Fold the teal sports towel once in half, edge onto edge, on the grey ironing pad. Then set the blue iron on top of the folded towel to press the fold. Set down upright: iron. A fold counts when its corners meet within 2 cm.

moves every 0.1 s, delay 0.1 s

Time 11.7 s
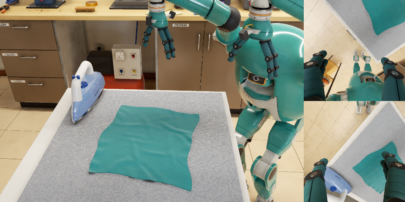C533 R505610519500600500564500423126t500425646i512574647m488574647e570586527 L575600459500600500436500577126t500575645i512426647m488426647e640576447

hold
R499500500
R495502500502500502500
R487505500504500506500
R479508499507500509500e498505498
R472509499509499513500e496505497
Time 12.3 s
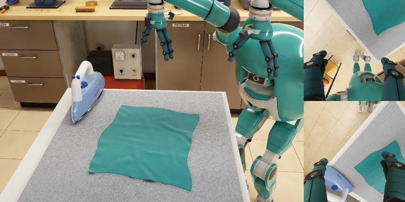C533 R500612519494600505564507423126t500425646i512574647m488574647e569587527 L575600459500600500436500577126t500575645i512426647m488426647e640576447

R464509498511497516500e495510496
R458508495512496519500e493513495
R453506492513495522500e493514495
R451503487514492525500e494517493
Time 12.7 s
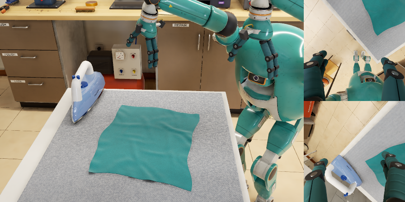C533 R483615518469593520562536430126t500425646i512574647m488574647e566592525 L575600459500600500436500577126t500575645i512426647m488426647e640576447

R450500480514489526500e493520493
R451496471514486527500e493519494
R454495463513483527500e493519494
R460494455512481527500e495520494
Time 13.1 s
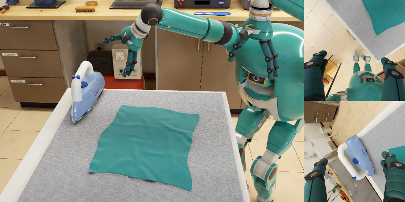C533 R461614508433568529551571452126t500425646i512574647m488574647e562601523 L575600459500600500436500577126t500575645i512426647m488426647e640576447

R468495448510479525500e497520495
R476495443508477523500e498520495
R484498440508477520500e496521497
R492500441506478518500e498517498
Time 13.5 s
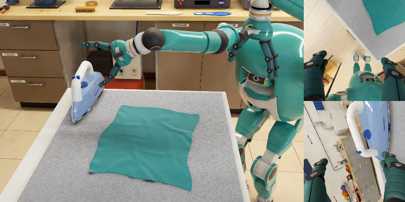C533 R447611485407536511533592477126t500425646i512574647m488574647e559609521 L575600459500600500436500577126t500575645i512426647m488426647e640576447

R498502446505479515500
R504504452504481512500
R506505461503484509500
R505504471502488506500
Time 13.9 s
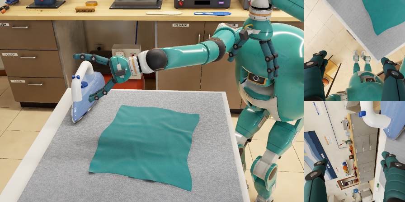C533 R447612462403517485518598492126t500425646i512574647m488574647e558615520 L575600459500600500436500577126t500575645i512426647m488426647e640576447

R503502482501493504500
R501501493
R500501498500499500500
R500500500
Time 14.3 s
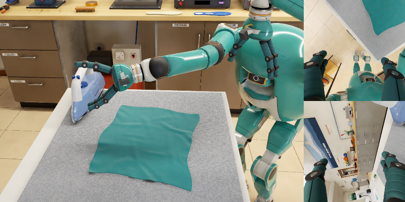C533 R448613455404513477514599495126t500425646i512574647m488574647e557617520 L575600459500600500436500577126t500575645i512426647m488426647e640576447

hold
hold
hold
hold
Re500507499 Le501500500
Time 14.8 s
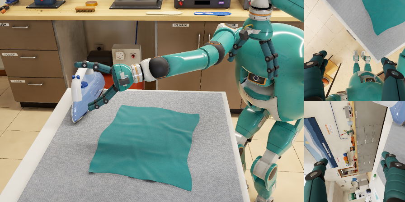C533 R448613455404513476515599495126t500425646i512574647m488574647e558617520 L575600459500600500436500577126t500575645i512426647m488426647e640576447

Re499512500
R500500500
Re497509500
Re495512500
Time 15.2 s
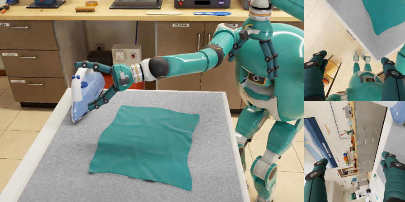C533 R448613455404513477515599495126t500425646i512574647m488574647e557621520 L575600459500600500436500577126t500575645i512426647m488426647e640576447

Re496512501
Re497510502
Re495509502
Re495509503
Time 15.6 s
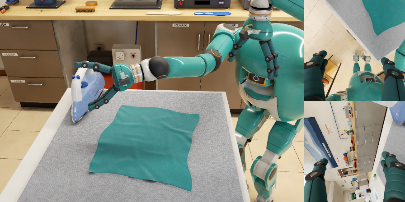C533 R448613455404513476515599495126t500425646i512574647m488574647e555625521 L575599459500600500436500577126t500575645i512426647m488426647e640576447

Re493509503
Re493508503
Re493507503
Re492508504
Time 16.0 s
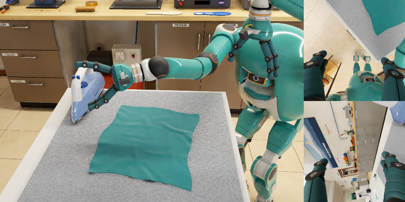C533 R448613455404513477515599495126t500425646i512574647m488574647e552629522 L575600459500600500436500577126t500575645i512426647m488426647e640576447

Re491507505
Re491506505
Re491505505
hold
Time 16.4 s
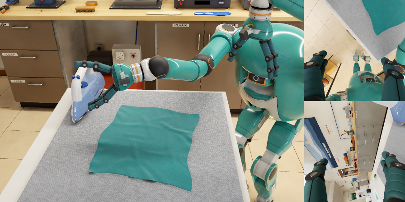C533 R448613455404513477515599495126t500425646i512574647m488574647e548632524 L575600459500600500436500577126t500575645i512426647m488426647e640576447

hold
hold
R496498492500495505500t500506500i500494500m500494500 L496503496500493501500t500494500i500506500m500506500
R491495484501490511500t500512500i500488500m500488500 L492506491500486501500t500488500i500512500m500512500
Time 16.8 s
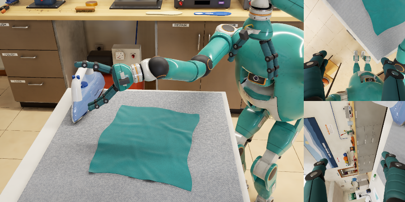C533 R447612454404510474512599495126t500427646i512572647m488572647e547632524 L574600458499600500433499574126t500573646i512428647m488428647e640577447

R490493479501487515500t500511500i500489500m500489500 L488508487500481501500t500489500i500512500m500512500
R492488476501483517500t500509499i500490499m500490499 L486509485500477502500t500491500i500511500m500511500
R498485476501481517500t500507500i500489500m500489500 L486509485500475502500t500493500i500511500m500511500
R503481477501480518500t500506500i500489500m500489500 L486509485500475502500t500494500i500511500m500511500
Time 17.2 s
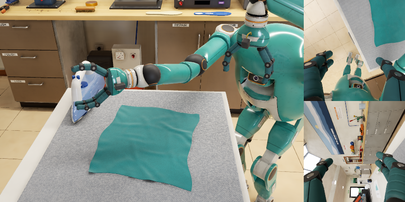C533 R445607443413488452489599497100t500440646i512557647m488557647e541632528 L569604452497600500412497548100t500560646i512443647m488443647e637578447

R508481480501481517500t500506500i500488500m500488500 L488509486500478502500t500494500i500511500m500511500
R510481485500483515500t500507500i500489500m500489500 L489508487501481502500t500493500i500511500m500511500
R512482489500485512500t500507500i500489500m500489500 L492507489501484501500t500493500i500511500m500511500
R510486492501489509500t500508500i500488500m500488500 L494505492500489501500t500492500i500511500m500511500
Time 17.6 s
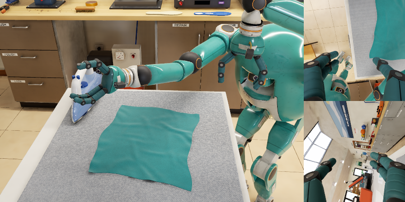C533 R449599436432472432468594492078t500448646i512543647m488543647e537631531 L564607446495600500402495519078t500552646i512457647m488457647e635579446

R510490494501491507500t500509500i500488500m500488500e491499508 L495503495500492501500t500491500i500512500m500512500
R510492495501492506500t500509500i500488500m500488500e492501508 L496502495500492501500t500491500i500512500m500512500
R509494496501493506500t500509500i500495500m500495500e494500505 L496503495500492500500t500491500i500505500m500505500
R512490495502491508500t500510500i500496500m500496500e495497504 L495504494500491500500t500490500i500505500m500505500
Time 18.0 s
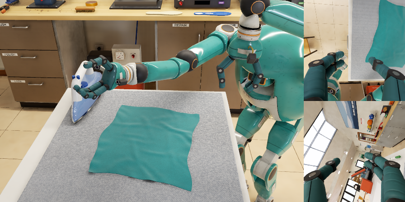C533 R454595433444467424460591489054t500459646i512530647m488530647e533630534 L562609444494600499400494507055t500541646i512469647m488469647e634580447

R520487493504488512500t500512500e492497507 L493505492500488501500t500489500e497499502
R528486491507485515500t500505499i500494499m500494499e491495509 L491506490501485502500t500495499i500506499m500506499
R531490492510483517500t500503500i500499500m500499500 L491505490501484502500t500497500i500501500m500501500
R533497492513483517500t500506499i500496499m500496499 L491507489501484501500t500493499i500504499m500504499
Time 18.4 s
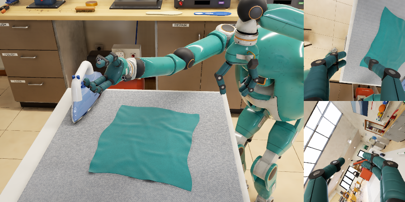C533 R465589430469466411444582488042t500468645i512527646m488527646e530628537 L558611440493600499401492486042t500533646i512473647m488473647e632580447

R533505493515485517500t500515497i500491498m500491498 L491507490501484501500t500497500i500499500m500499500
R531510495516486516500t500502500i500501500m500501500 L491507491501484502500t500498500
R529516497518487514500i500504501m500504501 L490506492501484502500m500498500
R528518499519488513500 L490507492501485501500
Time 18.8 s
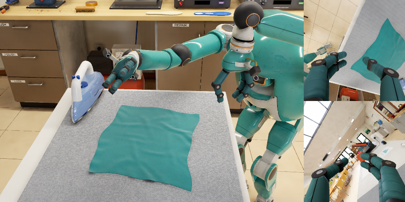C533 R480594427495484401428569493034t500474645i512525646m488525646e527626540 L554614436491600499408491462039t500529646i512473646m488473646e629582448

R525524501520488513500 L489508492501485501500i500499500
R523527504521489512500 L489508493501484502500
R521531508523490510500t500499500 L488509494501482502500
R521533511524491509500 L487510494502482502500
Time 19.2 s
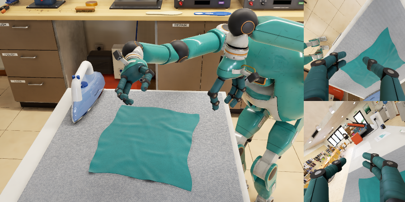C533 R490607428511517402417556500039t500472645i512527647m488527647e525622542 L549618432489599498420490440040t500529646i512472646m488472646e625584449

R521532514524491509500 L485511495502481502500
R522531515524492508500 L485512497502480502500
R521528519524493508500 L486511499502480502500
R519527522524493508500 L486511500502481502500
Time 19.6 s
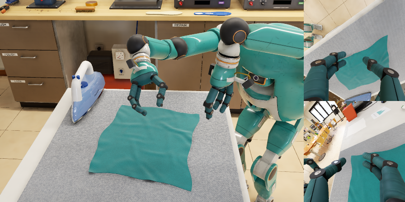C533 R500621436517552416410544509039t500471645i512527647m488527647e524620544 L543623431487599498442491419040t500529646i512472646m488472646e620586450

R517524524525494508500 L485512501502480502500
R515523527526495508500 L485512501503480502500
R514521529526496508500 L486512502503480502500
R513519531525497508500 L485512503503479502500
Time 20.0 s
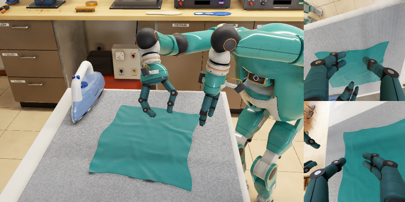C533 R506632448514581443405527515039t500471645i512527647m488527647e526616543 L536628432485599498469493405040t500529646i512472646m488472646e615589452

R512516535525498508500 L485513504503479502500
R510514537525499507500e502490501 L485513504503479503500
R508513540526500506500 L486514505503479503500e493503504
R507512540525501505500 L486516505503480502500e492503506
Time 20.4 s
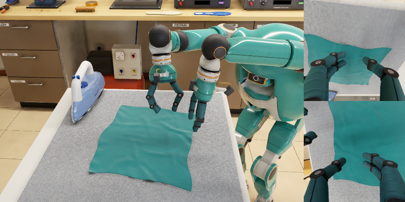C533 R511639465505597478403510521039t500471645i512527647m488527647e526613544 L530634433482598497502497400040t500529646i512472646m488472646e611592454

R506514534520501504500e498496503 L484520507502486502500e489507504
R504515524514501503500e496496505 L482525510501493501500
R502514512508501501500e498499503 L485525510501497500500
R501511503e498501502 L489520509
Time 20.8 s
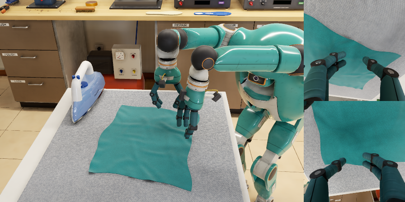C533 R512645477500600500403500524039t500471645i512527647m488527647e524612546 L523644437481598497516500401040t500529646i512472646m488472646e605597456

R500506500 L494511505
hold
hold
hold
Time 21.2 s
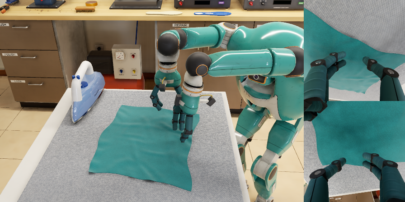C533 R512647477500600500403500524039t500471645i512527647m488527647e524612546 L521647439481598497516500401040t500529646i512472646m488472646e604597457

hold
hold
hold
L500499500
hold
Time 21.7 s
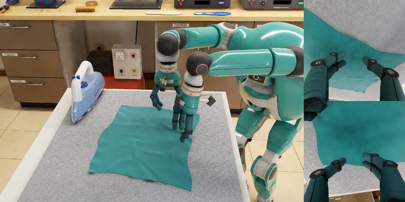C533 R512647477500600500403500524039t500471645i512527647m488527647e524612546 L521647439481598497516500401040t500529646i512472646m488472646e605597457

hold
hold
R500502500 L500502500
R500509500 L501508500
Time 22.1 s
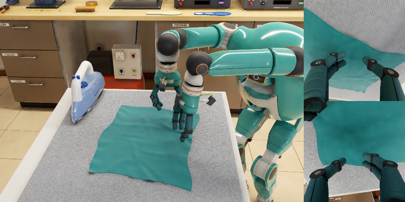C533 R512647477500600500403500524039t500471645i512527647m488527647e524612546 L521647439481598497516500401040t500529646i512472646m488472646e605597457

R499516501 L501514499
R499516500 L501515499
R499513500 L500513500
R500509500 L500510500
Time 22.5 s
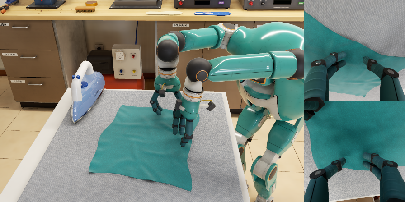C533 R512653477500600500403500524039t500471645i512527647m488527647e522616547 L521652438481598497516500401040t500529646i512472646m488472646e606598454

R500506500 L500506500
R500504500 L499504500
R500503500
hold
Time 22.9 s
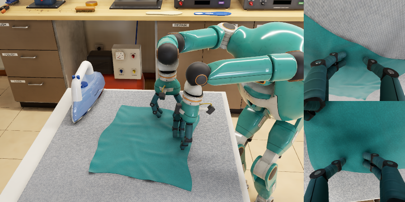C533 R512655477500600500403500524039t500471645i512527647m488527647e522617548 L521654438481598497516500401040t500529646i512472646m488472646e605599454

Ri500501500m500501500
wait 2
L500501500
L499502500
hold
R500503500 L499503500
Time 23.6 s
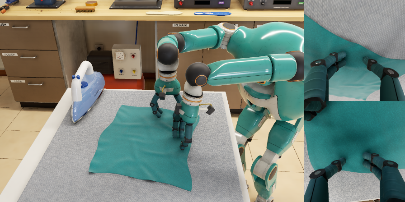C533 R512655477500600500403500524040t500471645i512528646m488528646e522617548 L521655439481598497516500401039t500529646i512473646m488472646e605599454

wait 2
Li500499501
R502503502 L502503502
R505503506 L506503506
R509502511500499499500t500499501 L511503510499499500500i500497501
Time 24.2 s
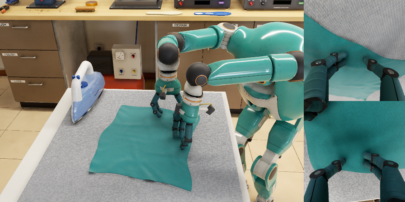C533 R513655478500600500403500524040t500471645i512528646m488528646e521617549 L522655440481598497516501401039t500529646i512474646m488472646e607598453

R513502516500498499500 L515504515499498500500
R516503519 L518505519500498500500
R517503521501498500500 L520505522500498499500i500495502
R518503523501497500500 L522506523500498499500i500494502
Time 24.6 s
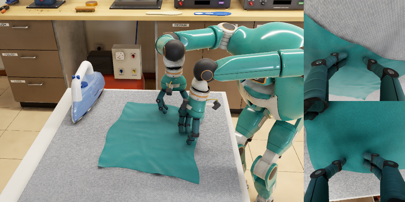C533 R520655485500600499402500521039t500472646i512528647m488528646e516620556 L529655448480598496519500402038t500529646i512475645m488472646e615592449

R519503523 L523507523500498499500i500493503
R519503523501498499500t500498500 L524507524500498499500i500492503
R519503523501497499500 L524508524500498499500i500491503
R518502522 L522508522i500489503
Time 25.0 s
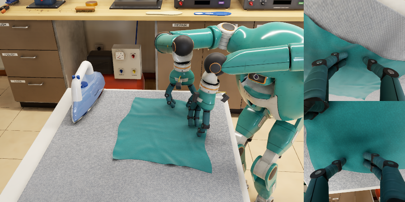C533 R528655495500600499402500518040t500471646i512528646m488528646e512622564 L539655458480598495523500403037t500529646i512477645m488472646e623586447

R516502520501498500500 L521508520500499498500i500488504
R514502517 L518508517500498498500i500487504
R511502513501499499500 L515508514
R508503510501499499500 L511508511i500486504
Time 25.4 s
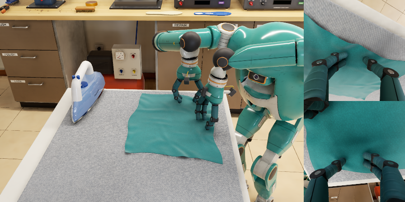C533 R534655502500600499401500516040t500471645i512528646m488528646e510623568 L545655465480598496525501403038t500529646i512475646m488472646e627583446

R505502507 L509507508
R503502504 L506507505i500485503
Li500485503
Rm500500501 L502508501499500499500i500485503
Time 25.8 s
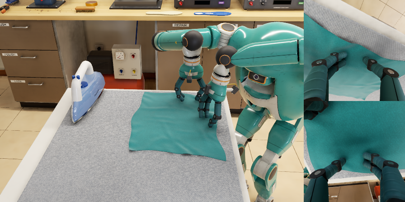C533 R536655504500600500401500515040t500471645i512528646m488528646e510623569 L547655467480598496525501403039t500529646i512474646m488472646e628583446

hold
L502507501i500485503
R500497501e500495501 L502500500500499499500
R500489501e501483502 L501488500i500485503
R502482500500499500500e502477502 L500480492501491498500
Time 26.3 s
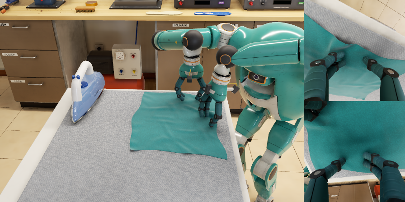C533 R535653504500600500401500515041t500470646i512528647m488528647e510620570 L548653467481598496526501404045t500529646i512462649m488472646e629582447

R507479499t500501500m500500499e504475500 L500479481503479497500i500505499e500495503
R513484498e505477499 L501487472505472497500i500511498e501498501
R518491498e505480497 L501495467506470497500i500511497e500501499
R522496498500499499500e506483495 L501499464505469496500i500507498
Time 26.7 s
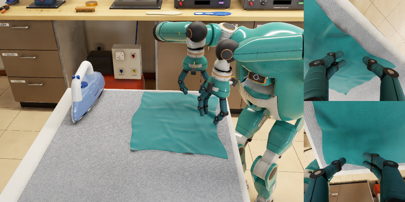C533 R541646504500600500401500514040t500471646i512528647m488528646e512609569 L548646456487599497560505420041t500529646i512469647m488472646e629581447

R524499498e506483496 L501501464504469495500
R524501498e506487494 L501501464503468496500
R524501498500499500500 L501501465503469496500
R523502498 L501502466503470495500
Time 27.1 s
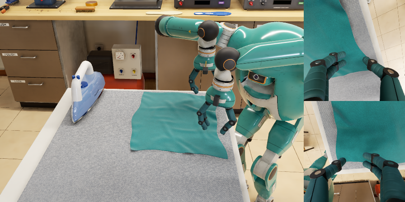C533 R551646503500600500401500513040t500471646i512528647m488528646e515604566 L549647440495600499591504458040t500529646i512472646m488472646e626584447

R522504497 L500501466502470495500
R518508498 L500506471500478497500
R511513499 L500514478500491499500
R506512499 L501514487
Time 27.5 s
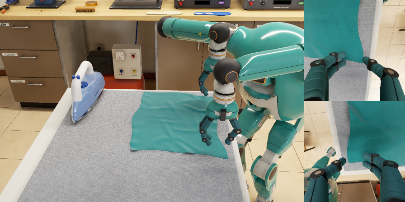C533 R559650502500600500401500513040t500471646i512528647m488528646e517605562 L549650427500600500599500488040t500529646i512472646m488472646e621589447

L500507495499500500500
hold
R500500501
hold
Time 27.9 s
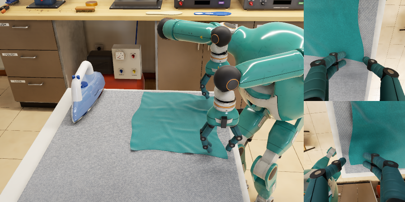C533 R560651502500600500401500513040t500471646i512528647m488528646e516606561 L549651426500600500599499488040t500529646i512472646m488472646e621589446

hold
hold
L499501500
hold
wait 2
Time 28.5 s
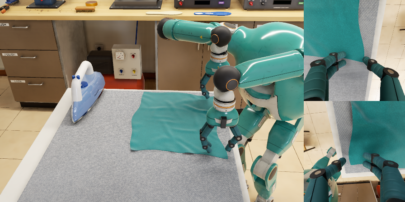C533 R560651502500600500401500513040t500471646i512528647m488528646e516606561 L549652426500600500599499488040t500529646i512472646m488472646e621590446

R500501500500499500500 L501500501
R499503500500498500500 L503502505500498500500
R498506500500497500500 L505505507500497500500
R498508500 L504507504
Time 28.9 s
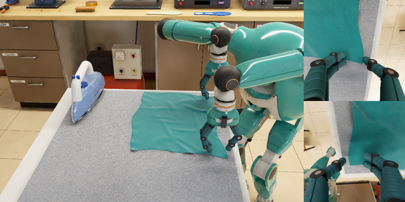C533 R559652502500600500400500510040t500471646i512528647m488528646e516607561 L550653428500600499600500490040t500529646i512472646m488472646e622589446

R499508500 L502508501
R500507500 L500508500
R500506500 L500507500
R500505500 L500506500
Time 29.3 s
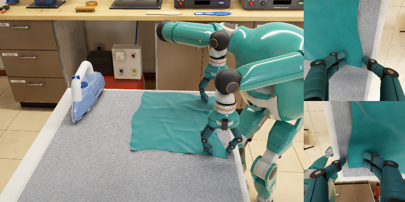C533 R559655502500600500400500509040t500471646i512528646m488528646e516608562 L550655428500600499600500491039t500529646i512472646m488473646e623589445

Lm500499501
hold
R500505499m500500501
Ri500499501 Lm500498501
Li500499501
Rt500505500i500496501m500496501 Lt500495500i500504501m500504501
R499504500i500495500m500495500 L499505500
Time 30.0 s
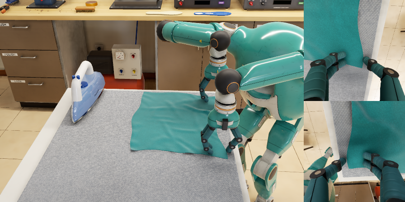C533 R559655502499600500400499510039t500472646i512528647m488527647e516608561 L550655428499600499600500491038t500528646i512473646m488473646e623589445

R498504500t500505500i500495500m500495500 L498505500t500495500i500505500m500504500
R498503500t500505500i500495500m500495500 L498505500t500495500i500505500m500505500
R498503500t500505500i500495500m500495500 L499504500t500495500i500505500m500505500
R497503500t500505500i500495500m500495500 L498504500t500495500i500505500
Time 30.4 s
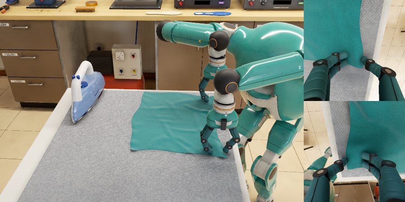C533 R558655502500600500400500509027t500478646i512522646m488522646e515608562 L549655428500600499600500491027t500522646i512478646m488479646e622590446

R497503500t500505500i500496500m500496500 L497504500t500495500i500505500m500504500
R497503500t500505500i500496500m500496500 L497504500t500495500i500505500m500504500
R497503500t500505500i500496500m500496500 L497504500t500495500m500504501
R496503500t500505500i500496501m500496501 L497504500t500494500i500504501m500504501
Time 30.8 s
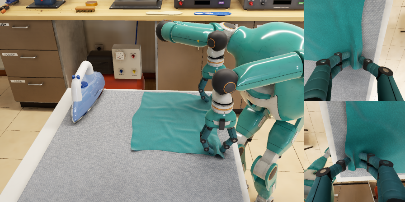C533 R557655502500600500400500509017t500483646i512517646m488517646e515609563 L548655428500600499600500491017t500517646i512483646m488483646e620590446

R496503500t500505500i500496501m500496501 L497504500t500494499i500504500m500504500
R496504500t500505500i500496500m500496500 L497504500t500494500i500505500m500505500
R497504500t500505500i500495500m500495500 L498504500t500495500i500505500m500504500
R498503500t500505500i500496500m500496500 L499504499t500495500m500504500
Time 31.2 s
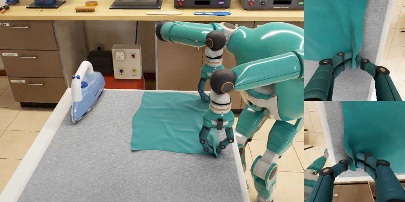C533 R555655502500600500400500509007t500488646i512512646m488512646e515609564 L547655429500600499600500491004t500510646i512489646m488489646e619591447

Rt500506499i500496500m500496500 L499504499t500495500i500504500m500504500
Rt500506500i500496500m500496500 Lt500495500i500505500m500504500
Rt500505500i500496500m500496500 Lt500494499m500504500
Rt500505500i500496500m500496500 Lt500493499i500506500m500505500
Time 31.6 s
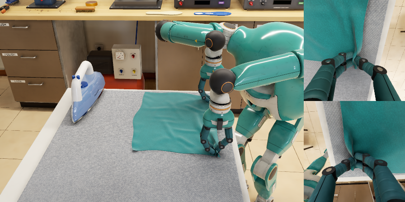C533 R555655502500600500400500509000t500494646i512508647m488508647e514609564 L547655428500600499600500491000t500508647i512491647m488492647e619591447

Rt500505500i500495500m500495500 Lt500497499i500506500m500505500
Rt500501499i500494500m500494500 Li500502499m500506499
Ri500498499m500493499 Lt500495498i500504498
R499503499t500511495i500492497m500492497 L499504500t500484492i500512495m500510495
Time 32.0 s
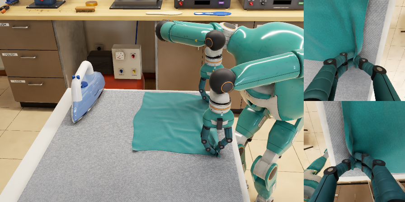C533 R555655502500600500400500509000t500492647i512507648m488506648e514609564 L547655429500600499600500491000t500509647i512492647m488495647e619591447

R496498500t500522489i500486493m500486493 L495498500t500474486i500519491m500517491
R491491501500500500500t500531482i500479488m500479488 L490491501500500501500t500469481i500523488m500521488
R486484502500501504500t500530481i500478488m500478487 L486484502500500505500
R484481502500501508500 L483480503501501508500
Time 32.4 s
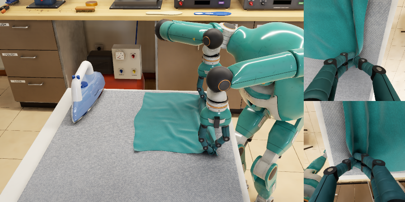C533 R551651503498600500401498510000t500495646i512506647m488506647e514607565 L543651429497600500600503491000t500507646i512495647m488495647e617591449

R482481502501500511500e507474504 L480479503501501510500
R479481501501501512500e508472505 L478480503501501512500
R481483502501501511500e508476504 L481483502500501511500
R486489502501500508500e507480505 L486488501500500509500
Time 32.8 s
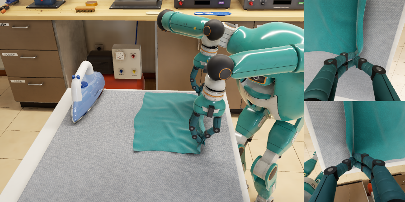C533 R542643504482598502402482511000t500495646i512506647m488506647e517596567 L534643430482598501598518489000t500507646i512495647m488495647e617589450

R492494500500500505500 L491494501
R497498500
hold
hold
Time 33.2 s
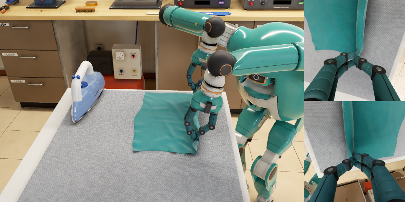C533 R540641504477597502403477511000t500495646i512506647m488506647e518593568 L531641430478597501597522489000t500507646i512495647m488495647e617589450

hold
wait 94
R499500500 L499500500500501501500
R494498500500500503500 L495498500501501504500
R489496501501501507500e505489501 L489496501501500507500
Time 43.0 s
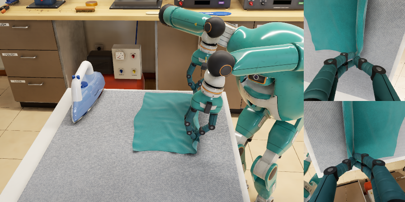C533 R540641504477597502403477511000t500495646i512506647m488506647e519593568 L531641430476597501596524489000t500507646i512495647m488495647e617589449

R485496502501501510500e507484503 L484496502501500510500
R482498502500500512500e505488503 L482498502501501512500
R479503502501501513500 L479503501501501514500
R477507502501501515500 L476509501501501515500
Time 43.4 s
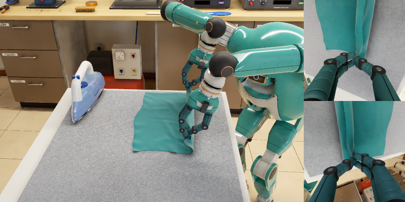C533 R532640504462592503408462511000t500495646i512506647m488506647e521588569 L523640431461592503591539488000t500506646i512495647m488495647e619590447

R476511501501501515500 L476514501501501515500
R476513502501501515500 L477514502501501515500
R478513502501501513500 L479513502501501513500
R481511502501500511500e503498497 L480512502501501511500
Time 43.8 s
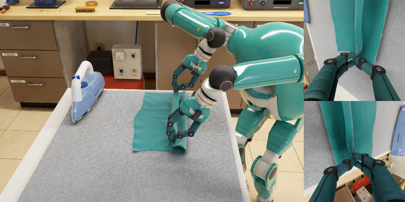C533 R521645505442582505419442512000t500495646i512506647m488506647e520590568 L513645432442581505581558488000t500506646i512495647m488495647e620596444

R483509501501500508500e505492500 L481509502500500509500
R484506501500500505500e502495502 L483506502500500506500
R486504501 L486503502
R489503501500500501500 L489503501
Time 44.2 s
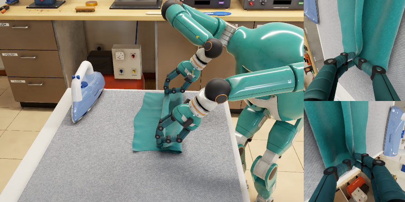C533 R514648506434575506426434512000t500495646i512506647m488506647e521588568 L504648433434575506574567488000t500506646i512495647m488495647e616601444

R494501501 L495503501
L499501500
hold
hold
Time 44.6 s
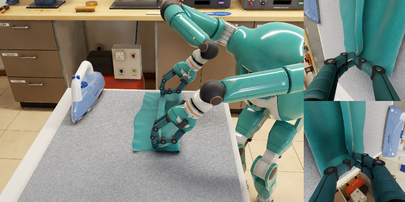C533 R511649506434575506426434512000t500495646i512506647m488506647e520589569 L502649433434574506574567488000t500506646i512495647m488495647e614602445

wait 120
R497501499 L498500499
R494502499 L497499499
R495501500 L497500499
R498500501
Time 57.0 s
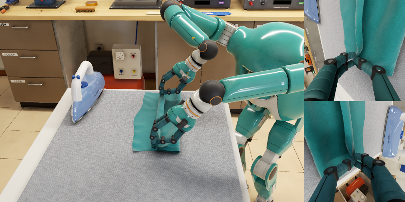C533 R510649506434575506426434512000t500495646i512506647m488505647e520589569 L502649433434575506574567488000t500506646i512495647m488495647e613602445

hold
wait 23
Rt500527483i500480489m500481489 Lt500473483i500520489m500519489
R499500500t500512492i500493495m500494495 L499499500t500488492i500507495m500506495
R498499500t500489498i500511499m500512499 L498499500t500510498i500489499m500488499
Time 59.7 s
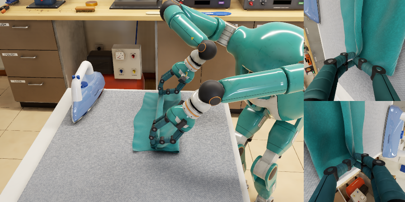C533 R510649506434575506426434512000t500495646i512506647m488506647e520589569 L501649433434575506574567488000t500506646i512495647m488495647e613602446

Rt500478500i500519500m500520500 Lt500520499i500480500m500480500
Rt500476501i500520501m500521501 L499500500t500522500i500478501m500478501
R500500500t500486501i500512501m500513501 Lt500514501i500487501m500487501
Rm500504500 Lt500505500m500495500
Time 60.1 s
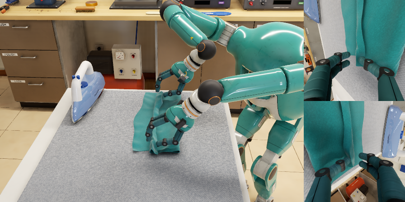C533 R509649506434575506426434512033t500474646i512524647m488524647e520589570 L501649433433574506574567488033t500525645i512476646m488476646e613603446

hold
Rt500501500
hold
hold
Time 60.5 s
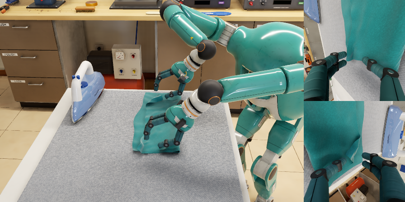C533 R509649506434575506426434512037t500473646i512526647m488526647e520589570 L501649433434574506574567488037t500528645i512474647m488474646e613603446

hold
hold
hold
hold
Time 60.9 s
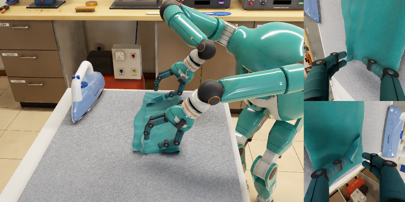C533 R509649506434575506426434512036t500473646i512526647m488526647e520589570 L501649433434574506574567488037t500528645i512474647m488473646e613603446

R497502492 L493502495
R493504486 L487505490
R491504490 L487508491
R491503499 L492506496
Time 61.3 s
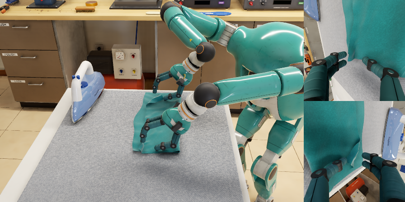C533 R507650502434575506426434512036t500473646i512526647m488526647e520591567 L497651430434575506574567488037t500528645i512474647m488473646e607607449

R491502505 L497503499
R490501506 L498501500t500500501
R490500506 L496501501
R490499506 L493501502
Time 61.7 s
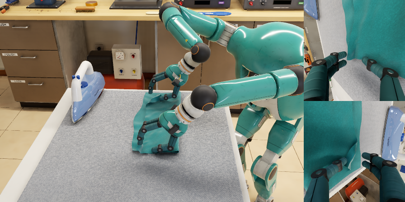C533 R502650504434575506426434512036t500473646i512526647m488526647e518592570 L495651430434575506574567488036t500526645i512474647m488473646e605609451

R491498506 L492501502
R491497506 L492501502
R491497506 L495501501
R490497506e499497509 L497500501
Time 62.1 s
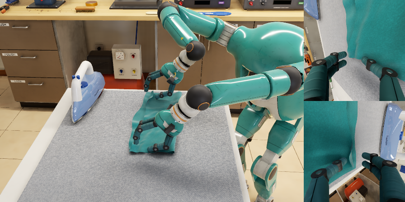C533 R498649507434575506426434512036t500473646i512526647m488526647e517592574 L492651431434575506574567488035t500526645i512474647m488473646e601611454

R491498506 L498497501498499501500t500502501
R492498506 L497494501496499502500
R492500506 L492494501494498503500
R492502505 L485496502493497504500t500500499
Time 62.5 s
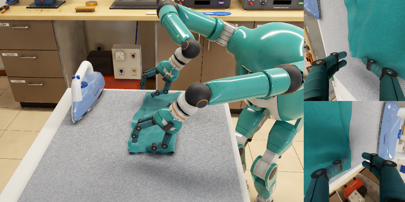C533 R495649510434575506426434512036t500473646i512526647m488526647e516591578 L490650431432573501572568486037t500528646i512474647m488473646e601609455

R493504504 L483499503493497505500
R494505504 L485501502493497505500
R496505503 L488504501495498503500
R497504502 L492506501
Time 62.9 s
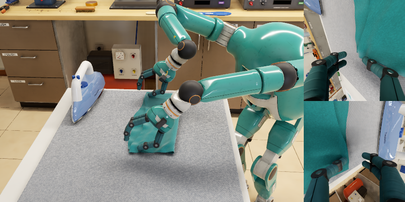C533 R492651511434575506426434512036t500473646i512526647m488526647e515593579 L484650432428568491569570482037t500527645i512474647m488473646e598610459

R498503500 L496505501
Rt500499500
hold
Lt500500501
Rt500498500
R500499500 L499499499
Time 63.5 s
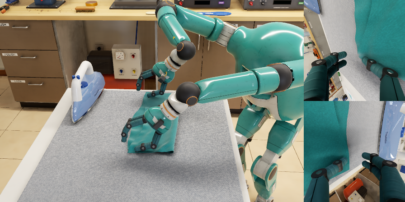C533 R492651511434575506426434512035t500474645i512526647m488526647e515593579 L483651432428568491569570482036t500526645i512474647m488473646e597612460

R500493500t500497501 L500493499
R501486499 L501486500t500501500
R503478498t500499500 L504477501
R504473497t500501500e507486500 L505473501
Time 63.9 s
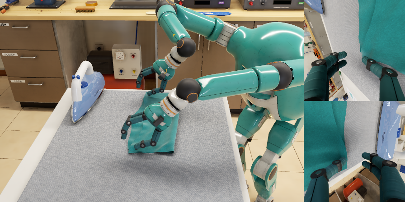C533 R492646511434575506426434512037t500472646i512526647m488526647e516591580 L483645432427568491569570482037t500527646i512474647m488473646e597609460

R504476497 L505476501
R504483499 L504484502
R502492499 L502492501
L501498500
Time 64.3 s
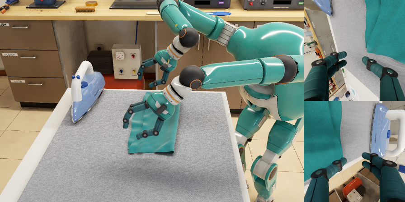C533 R494638510434575506426434512036t500473646i512526647m488526647e518587580 L485638432428568491569570482037t500527646i512474647m488473646e599604460

R500500500
hold
R500501500 L499500503
R498505501 L496502514502501500500
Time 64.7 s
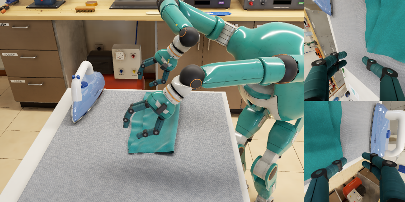C533 R494638510434575506426434512036t500473646i512526647m488526647e518587580 L485638433427568491569570482037t500527646i512474647m488473646e599604460

R497510502 L492504527504502499500
R496513501 L490509536505502499500
R496515500 L489514539505502499500
R496516500 L492520535505502500500
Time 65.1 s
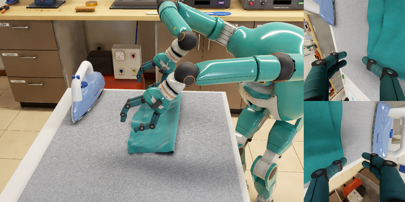C533 R492643511434575506426434512036t500473646i512526647m488526647e517590580 L481641447428570498569571485037t500527646i512474647m488473646e596604463

R497517501 L494523530504502500500
R498515500 L496520518
R499513500 L498515510
R500509500 L500510503
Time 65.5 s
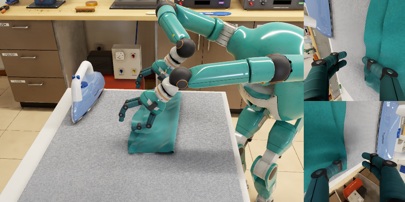C533 R491650511434575506426434512036t500473646i512526647m488526647e515593579 L479650456428570501569571486037t500527646i512474647m488473646e595606464

R500505500 L500507500
R500503500
Lt500501500
Rt500499500
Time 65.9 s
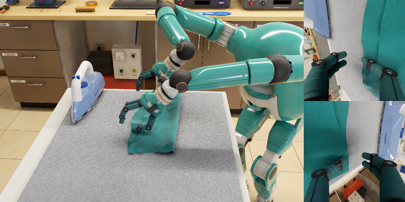C533 R491651511434575506426434512035t500474645i512526647m488526647e515594579 L479651456428570501569571486035t500526645i512474647m488473646e595606463

Rt500498500
hold
R500500501 L499502500t500503501
Rt500497501 L499503500
R500500503 Lt500504501
R500501504
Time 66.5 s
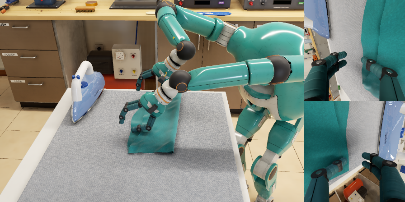C533 R491651511434575506426434512036t500474645i512526647m488526647e515593580 L479651456428570501569571486034t500525645i512474647m488473646e595607463

R500501504 Lt500505501
R500501504t500497500e501497503 Lt500506501
hold
hold
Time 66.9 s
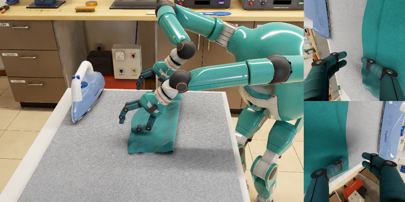C533 R492651513434575506426434512036t500474645i512526647m488526647e515593581 L479651456428570501569571486035t500525645i512474647m488473646e595607463

Rt500497501 Lt500507502
hold
Lt500507502
R499498500 L500502500t500507502
R499494500t500496501 L500501499
R499488501t500497501 L501496499t500507501
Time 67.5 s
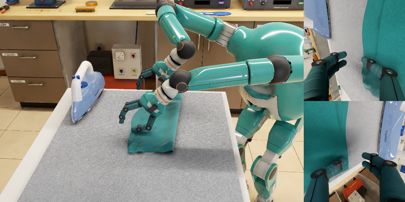C533 R491650513434575506426434512037t500472646i512526647m488526647e515592581 L479651456428569501569571486036t500526646i512474647m488473646e595607463

R499483502t500501500 L502490498t500507501
R496481506 L504480490
R492482511t500502499 L506474481t500498499
R490485515 L508475471t500495499
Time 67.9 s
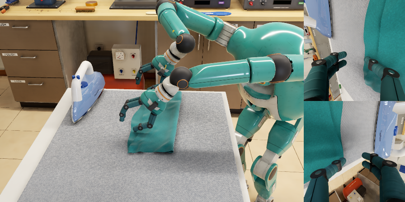C533 R490643515434575506426434512038t500472646i512526647m488526647e516590585 L480645453428570501569571486042t500533647i512474647m488473646e597604462

R490491516t500501500 L510480464t500495499
R491495513 L509488463
R494498509e500498510 L506494468
R497499505e501497505 L503499482
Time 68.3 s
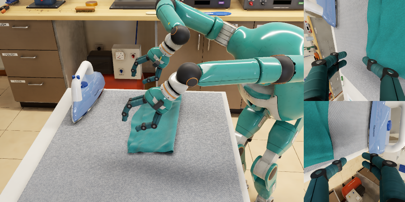C533 R486639521434575506426434512036t500473646i512526647m488526647e515590592 L484638438428570501569571486037t500528645i512474647m488473646e596608463

hold
hold
hold
R493490497499500500500t500495500i500505500m500505500 L511494494500499499500
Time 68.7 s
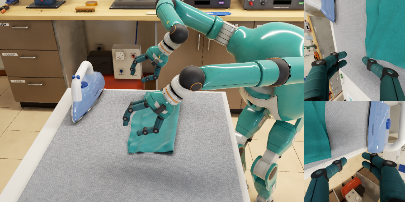C533 R486639522434575506426434512036t500473646i512526647m488526647e515589592 L485638435428570501569571486037t500528645i512474647m488473646e595608463

R484479494499499500500 L525489488500498498500
R477469490499497500500 L539486482500498497500
R472465487499496500500t500498500 L546486481500498496500
R466466485499496500500 L549487481500498495500
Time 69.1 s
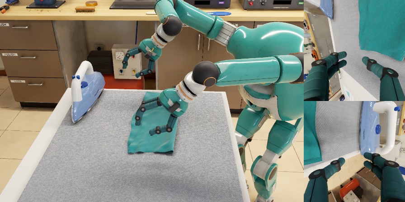C533 R476627518434575503425434510046t500468646i512531647m488531647e516587591 L500632429431572499572568488037t500528645i512474647m488473646e612597449

R462469484499496501500e505494484 L552490481500498495500
R459475483499496501500e504497480 L553493482500498495500e547479483
R457480482498496501500e502502476 L553495482499498495500
R457489482498497501500e502506472 L549495484499498496500
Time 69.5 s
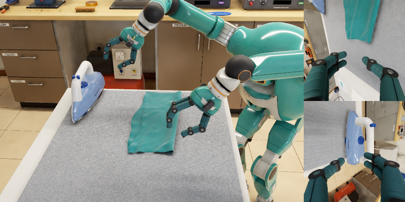C533 R459616510434575498425435507046t500468646i512531647m488531647e518587582 L523629421436577496577563490037t500528645i512474647m488473646e633587441

R460494482499497501500e503509468 L546497485500499496500
R468498485e504510473 L536497489
R477500490499498502500e502507480 L526498493
R487502495 L514499497500500499500
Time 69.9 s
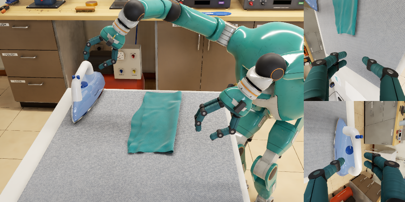C533 R444614504434575495425434506046t500468646i512531647m488531647e519590570 L539627415438579495579561491037t500528645i512474647m488473646e648586437

R496502499500500501500 L504500499
R499500500
hold
R499501500
R494506502
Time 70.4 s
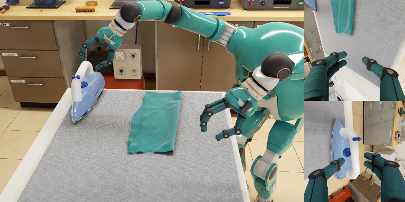C533 R443614504433574495425434506046t500468646i512531647m488531647e519591569 L541627415439579495579561491037t500528645i512474647m488473646e648586437

R488512503500499500500
R483517504
R481519504500499500500
R482520503500499500500
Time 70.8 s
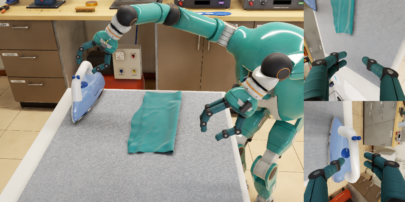C533 R437620505433574494425434505046t500468646i512531647m488531647e517595568 L540627415439579495579561491037t500528645i512474647m488473646e648586437

R484518502
R487514501
R490510501
R495506500
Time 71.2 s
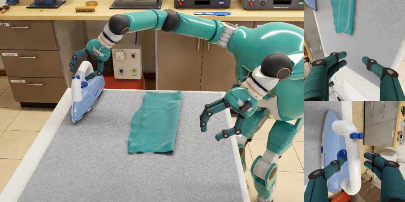C533 R431627506434574494425434504046t500468646i512531647m488531647e516600566 L540627415439579495579560491037t500528645i512474647m488473646e648586437

hold
hold
hold
R500499500t500505500i500494500m500495500
hold
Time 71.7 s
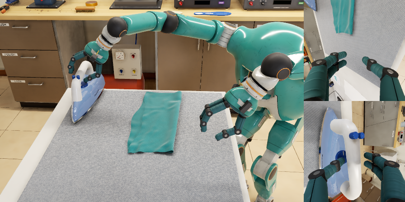C533 R430628506433574494425434504046t500468646i512531647m488531647e516600566 L540627415439579495579561491037t500528645i512474647m488473646e648586437

Rt500506500i500494500m500495500
Rt500506500i500494500m500495500
R499501499t500506500i500494500m500495500
Rt500506500i500494500m500495500
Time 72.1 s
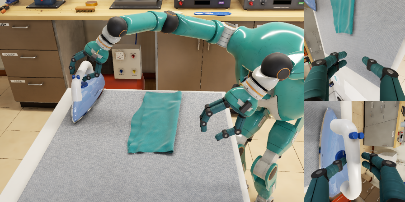C533 R430628506433574494425434504031t500475646i512523647m488525647e516600565 L540627415439579495579561491037t500528645i512474647m488473646e648586437

R499502500t500506500i500494500m500495500
R499502500t500506500i500494500m500495500
R498501500t500500499i500494500m500495500
R499501500t500499500i500494500m500495500
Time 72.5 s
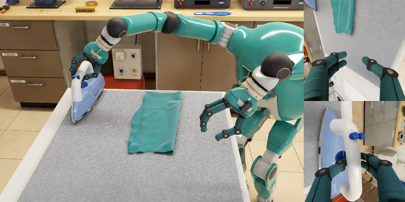C533 R430629506434574494425434504019t500481646i512516647m488519647e516601565 L540627415439579495579561491037t500528645i512474647m488473646e648586437

Ri500494500m500495500
R500500500i500497500m500495500
Ri500499499m500495500
Ri500500499m500495500
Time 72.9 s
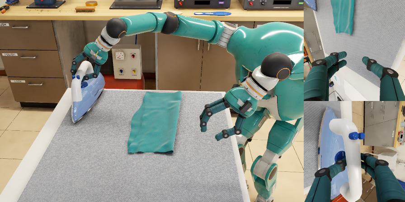C533 R429629506433574494425434504016t500480646i512512648m488513647e516601565 L540627415439579495579561491037t500528645i512474647m488473646e648586437

Rm500495500
Rm500495500
Rm500497500
Rt500511496i500492497m500493496
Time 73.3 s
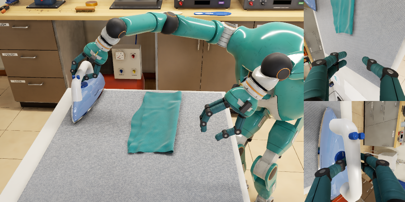C533 R429629506433574494425434504014t500480646i512513647m488509647e516601565 L540627415439579495579561491037t500528645i512474647m488473646e648586437

Rt500521491i500484493m500485492
Rt500527487i500478490m500480489
Rt500523488
R502493500t500520490m500487494
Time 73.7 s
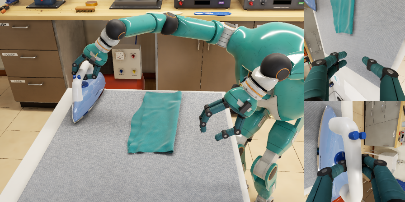C533 R429631506434575494425434504000t500491642i512502643m488499642e516601565 L540628415439579495579560491037t500528645i512474647m488473646e648586437

R504487500i500488495
R508481498i500489495
R513476495t500519491m500489495
R519473493500501500500t500519490i500488494
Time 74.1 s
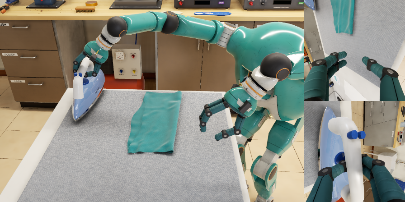C533 R431625505433574494426433504000t500491642i512502644m488499643e517599564 L540627415439579495579560491037t500528645i512474647m488473646e648586437

R530472489501502499500
R539477486501503499500e510481498
R545487484501503499500e508483500
R549495483502504499500t500520490m500488494e508488498
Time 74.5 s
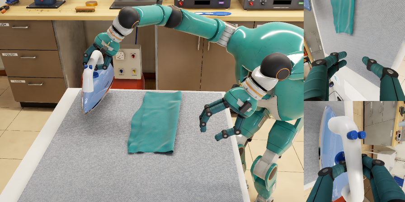C533 R447617499433575497425434506000t500491642i512501643m488499643e521592564 L540628415439579495579560491037t500528645i512474647m488473646e648586437

R549498482502504499500e510489494
R549497481502503499500e512489490
R551497481502503499500t500519490i500488493e513491486
R550497481501504499500e514493484
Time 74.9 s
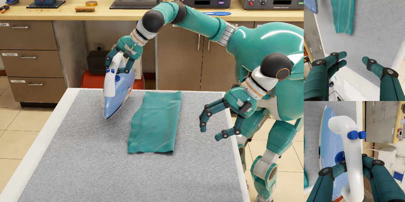C533 R468618490434575503426434508000t500491642i512501644m488499643e525588560 L540627415439579495579560491037t500528645i512474647m488473646e648586437

R550497481501504499500e517493482
R550498481502503499500e519494480
R548499482502503500500e519496479
R545501483501503500500e518498479
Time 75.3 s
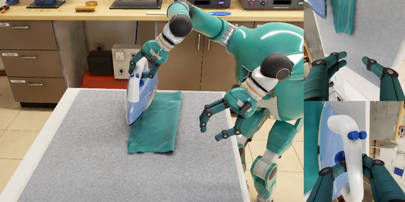C533 R489618482434574508426433510000t500491642i512501643m488499643e533586551 L540627415439579495579560491037t500528645i512474647m488473646e648586437

R537508487501502499500e513501484
R528514491e507504488
R517515495e502505493
R511513498e500504497
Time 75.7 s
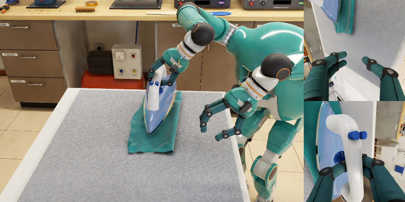C533 R501625477434575510426433511000t500492642i512500643m488499643e536587546 L540628415439579495579560491037t500528645i512474647m488473646e648586437

R506505499e500501499
R503499500t500520489i500488494e501499500
Re501498500
hold
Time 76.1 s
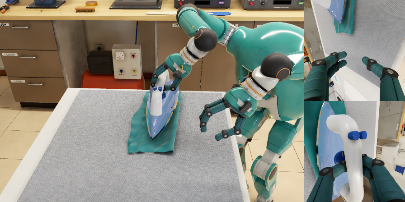C533 R503627477434575510426433511000t500492642i512500643m488499643e536588546 L540628415439579495579560491037t500528645i512474647m488473646e648586437

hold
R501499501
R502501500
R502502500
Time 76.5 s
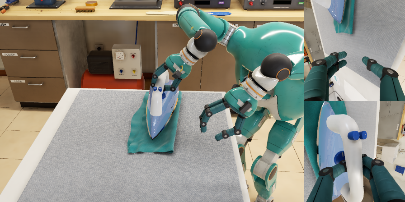C533 R503628477434575510426433511000t500492642i512500643m488499643e535588546 L540628415439579495579560491037t500528645i512474647m488473646e648586437

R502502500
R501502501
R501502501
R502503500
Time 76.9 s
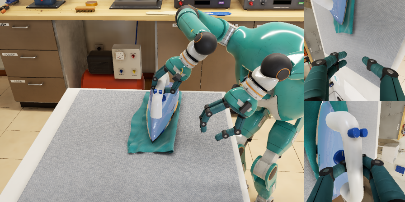C533 R502630477434575510426433511000t500492642i512499643m488498643e535589546 L540627415439579495579560491037t500528645i512474647m488473646e648586437

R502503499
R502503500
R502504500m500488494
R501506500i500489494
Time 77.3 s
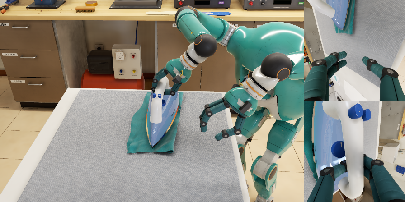C533 R503632477434575509426433511000t500494642i512499643m488498644e534590546 L540627415439579495579561491037t500528645i512474647m488473646e648586437

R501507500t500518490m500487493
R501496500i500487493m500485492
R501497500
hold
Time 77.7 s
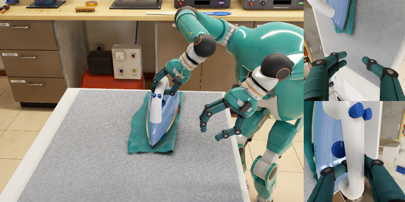C533 R502632477434575509426434511000t500495642i512499643m488498644e534590546 L540628415439579495579560491037t500528645i512474647m488473646e648586437

Rt500519489
hold
Rm500485492
Rt500513493i500490495m500489494
R502500500499500496500t500504498i500497498m500497498
R502499499499500492500t500499500i500501500m500501500
R502499499499500490500t500498500i500502500m500502500
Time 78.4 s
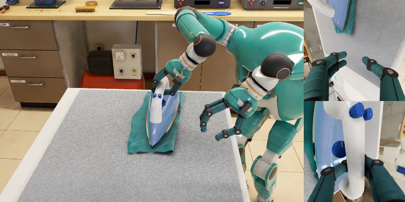C533 R503632477438578509423437511000t500494643i512500644m488500644e533590546 L540627415439579495579560491037t500528645i512474647m488473646e648586437

R503498499498500489500t500497500i500503500m500502500
R504496500498500490500t500496500i500505500m500505500
R504493500499500492500t500485501i500519501m500521501
R505491499500500495500t500476502i500529501m500531500
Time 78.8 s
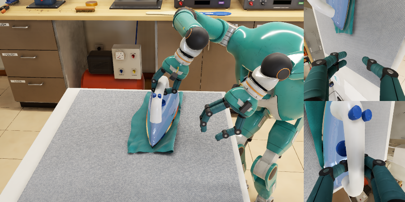C533 R505632477450587507414450512000t500490643i512506644m488504645e533591547 L540627415439579495579560491037t500528645i512474647m488473646e648586437

R507487499500500497500t500475502i500537500m500531501
R510479499t500485501i500521501m500518501
R514471498i500507501
R516463497t500498500i500498501
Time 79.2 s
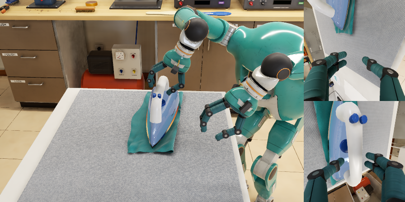C533 R508624476454589507412454512056t500464645i512539646m488535646e537588545 L540627415439579495579560491037t500528645i512474647m488473646e648586437

R516459498
R514459499
R511463499
R506474499
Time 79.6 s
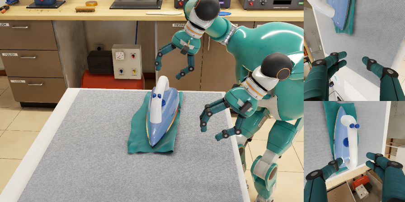C533 R515607475454589507412454513056t500463645i512536646m488536646e548582540 L540627415439579495579561491037t500528645i512474647m488473646e648586437

R503484499
R501493499
hold
hold
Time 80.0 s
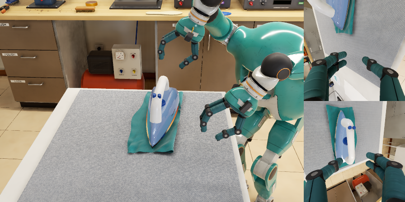C533 R516601475454589507412454512056t500463645i512536646m488536646e552581538 L540627415439579495579560491037t500528645i512474647m488473646e648586437

R498500502499500500500e500504501 Le500504499
R491501511497500499500e481500516
R484502522495499498500e461496535
R477504534493498497500e450495551
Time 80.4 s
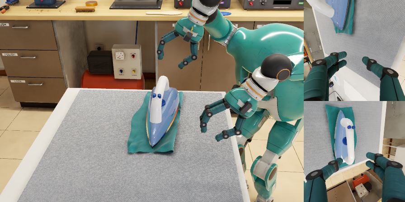C533 R514601478455589504412454514056t500463645i512536646m488536646e544580546 L541627415439579495579561491037t500528645i512474647m488473646e648587437

R474508542492498495500e449501559
R472509544491498495500e454507562
R472511542490498495500e462512560
R473518541490498495500e468516560
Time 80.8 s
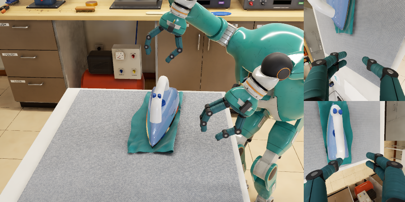C533 R502604495460591491409461516056t500463645i512536646m488536646e524583572 L540627415439579495579561491037t500528645i512474647m488473646e648587437

R475524538491498495500
R479533532491498496500
R483541525491498496500
R487546519494498497500
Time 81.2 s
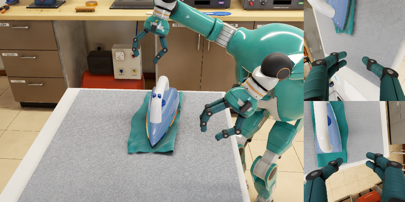C533 R492617510466591476406470518056t500463645i512536646m488536646e514593596 L540627415439579495579561491037t500528645i512474647m488473646e648587437

R490547514497499498500
R493548509
R496545506499500499500e497513515
R498537503
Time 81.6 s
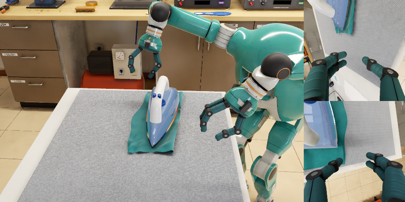C533 R488637516468591472406473519056t500463645i512536646m488536646e511602606 L540627415439579495579561491037t500528645i512474647m488473646e648587437

R499526502
R500514501
hold
R500500500
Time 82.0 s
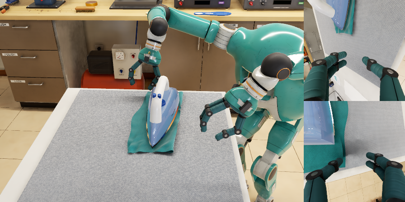C533 R488647517469591471405473519056t500463645i512536646m488536646e510604607 L540627415439579495579561491037t500528645i512474647m488473646e648587437

hold
R500501500
R501508500
R503514500
R502514500
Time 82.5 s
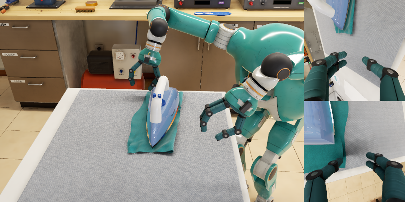C533 R489649517469591472405473519056t500463645i512536646m488536646e510605607 L540627415439579495579561491037t500528645i512474647m488473646e648587437

R500509500
R500505501
R500503502
R498502504
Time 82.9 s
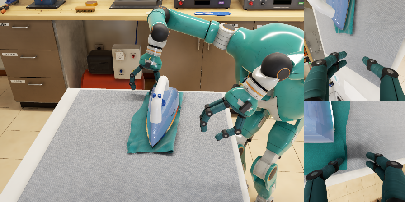C533 R489653517469591471405473519055t500464645i512536646m488536646e510606608 L540627415439579495579561491037t500528645i512474647m488473646e648587437

R495502505
R494502506
R494502507t500499500
R496502506
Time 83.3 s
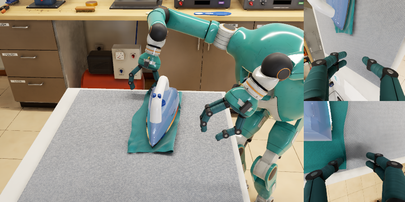C533 R487653519469591471405474519056t500463645i512536646m488536646e510607610 L540627415439579495579561491037t500528645i512474647m488473646e648587437

R497502504t500500501
hold
R499501502t500501501
R499498502
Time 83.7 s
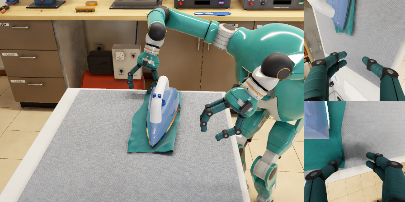C533 R487652519469591471405474519057t500462646i512536646m488536646e510607611 L541627415439579495579561491037t500528645i512474647m488473646e648587437

R501493502t500502500
R506484503
R511478505
R517478507t500500499
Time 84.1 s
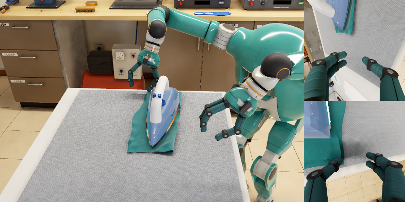C533 R488648521469591471405473519056t500463646i512536646m488536646e511605612 L540627415439579495579561491037t500528645i512474647m488473646e648587437

R519482508
R512490506
hold
hold
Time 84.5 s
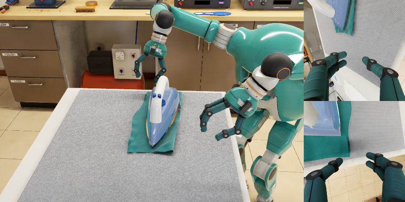C533 R494641523469591471405473519056t500463645i512536646m488536646e512603613 L540627415439579495579561491037t500528645i512474647m488473646e648587437

hold
R498492508
R496484518e507493516
R495477527e509494522
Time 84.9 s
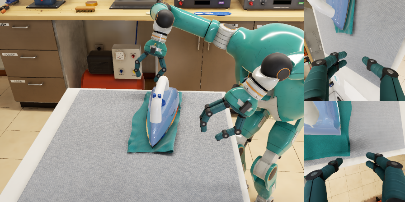C533 R493639526469591471405473519056t500463645i512536646m488536646e513602617 L540627415439579495579561491037t500528645i512474647m488473646e648587437

R494472532e510496525
R494472533
R494473531
R495478525
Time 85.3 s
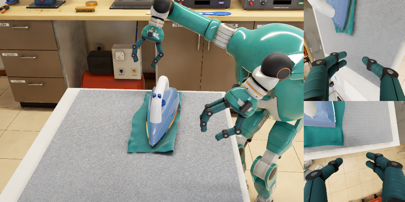C533 R491627539469591471405473519056t500463645i512536646m488536646e518601627 L540627415439579495579561491037t500528645i512474647m488473646e648587437

R497484518
R499492509
hold
R500500500
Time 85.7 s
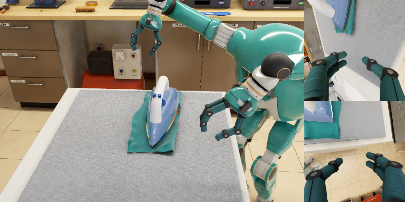C533 R490622546469591471405473519056t500463645i512536646m488536646e519600630 L540627415439579495579561491037t500528645i512474647m488473646e648587437

hold
hold
hold
hold
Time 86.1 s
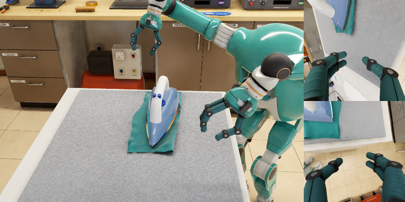C533 R490622546469591471405473519056t500463645i512536646m488536646e519600630 L540627415439579495579561491037t500528645i512474647m488473646e648587437

hold
hold
hold
hold
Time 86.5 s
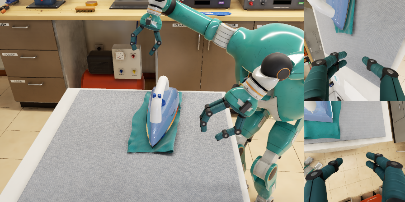C533 R490622546469591471405473519056t500463645i512536646m488536646e519600630 L540627415439579495579561491037t500528645i512474647m488473646e648587437

done
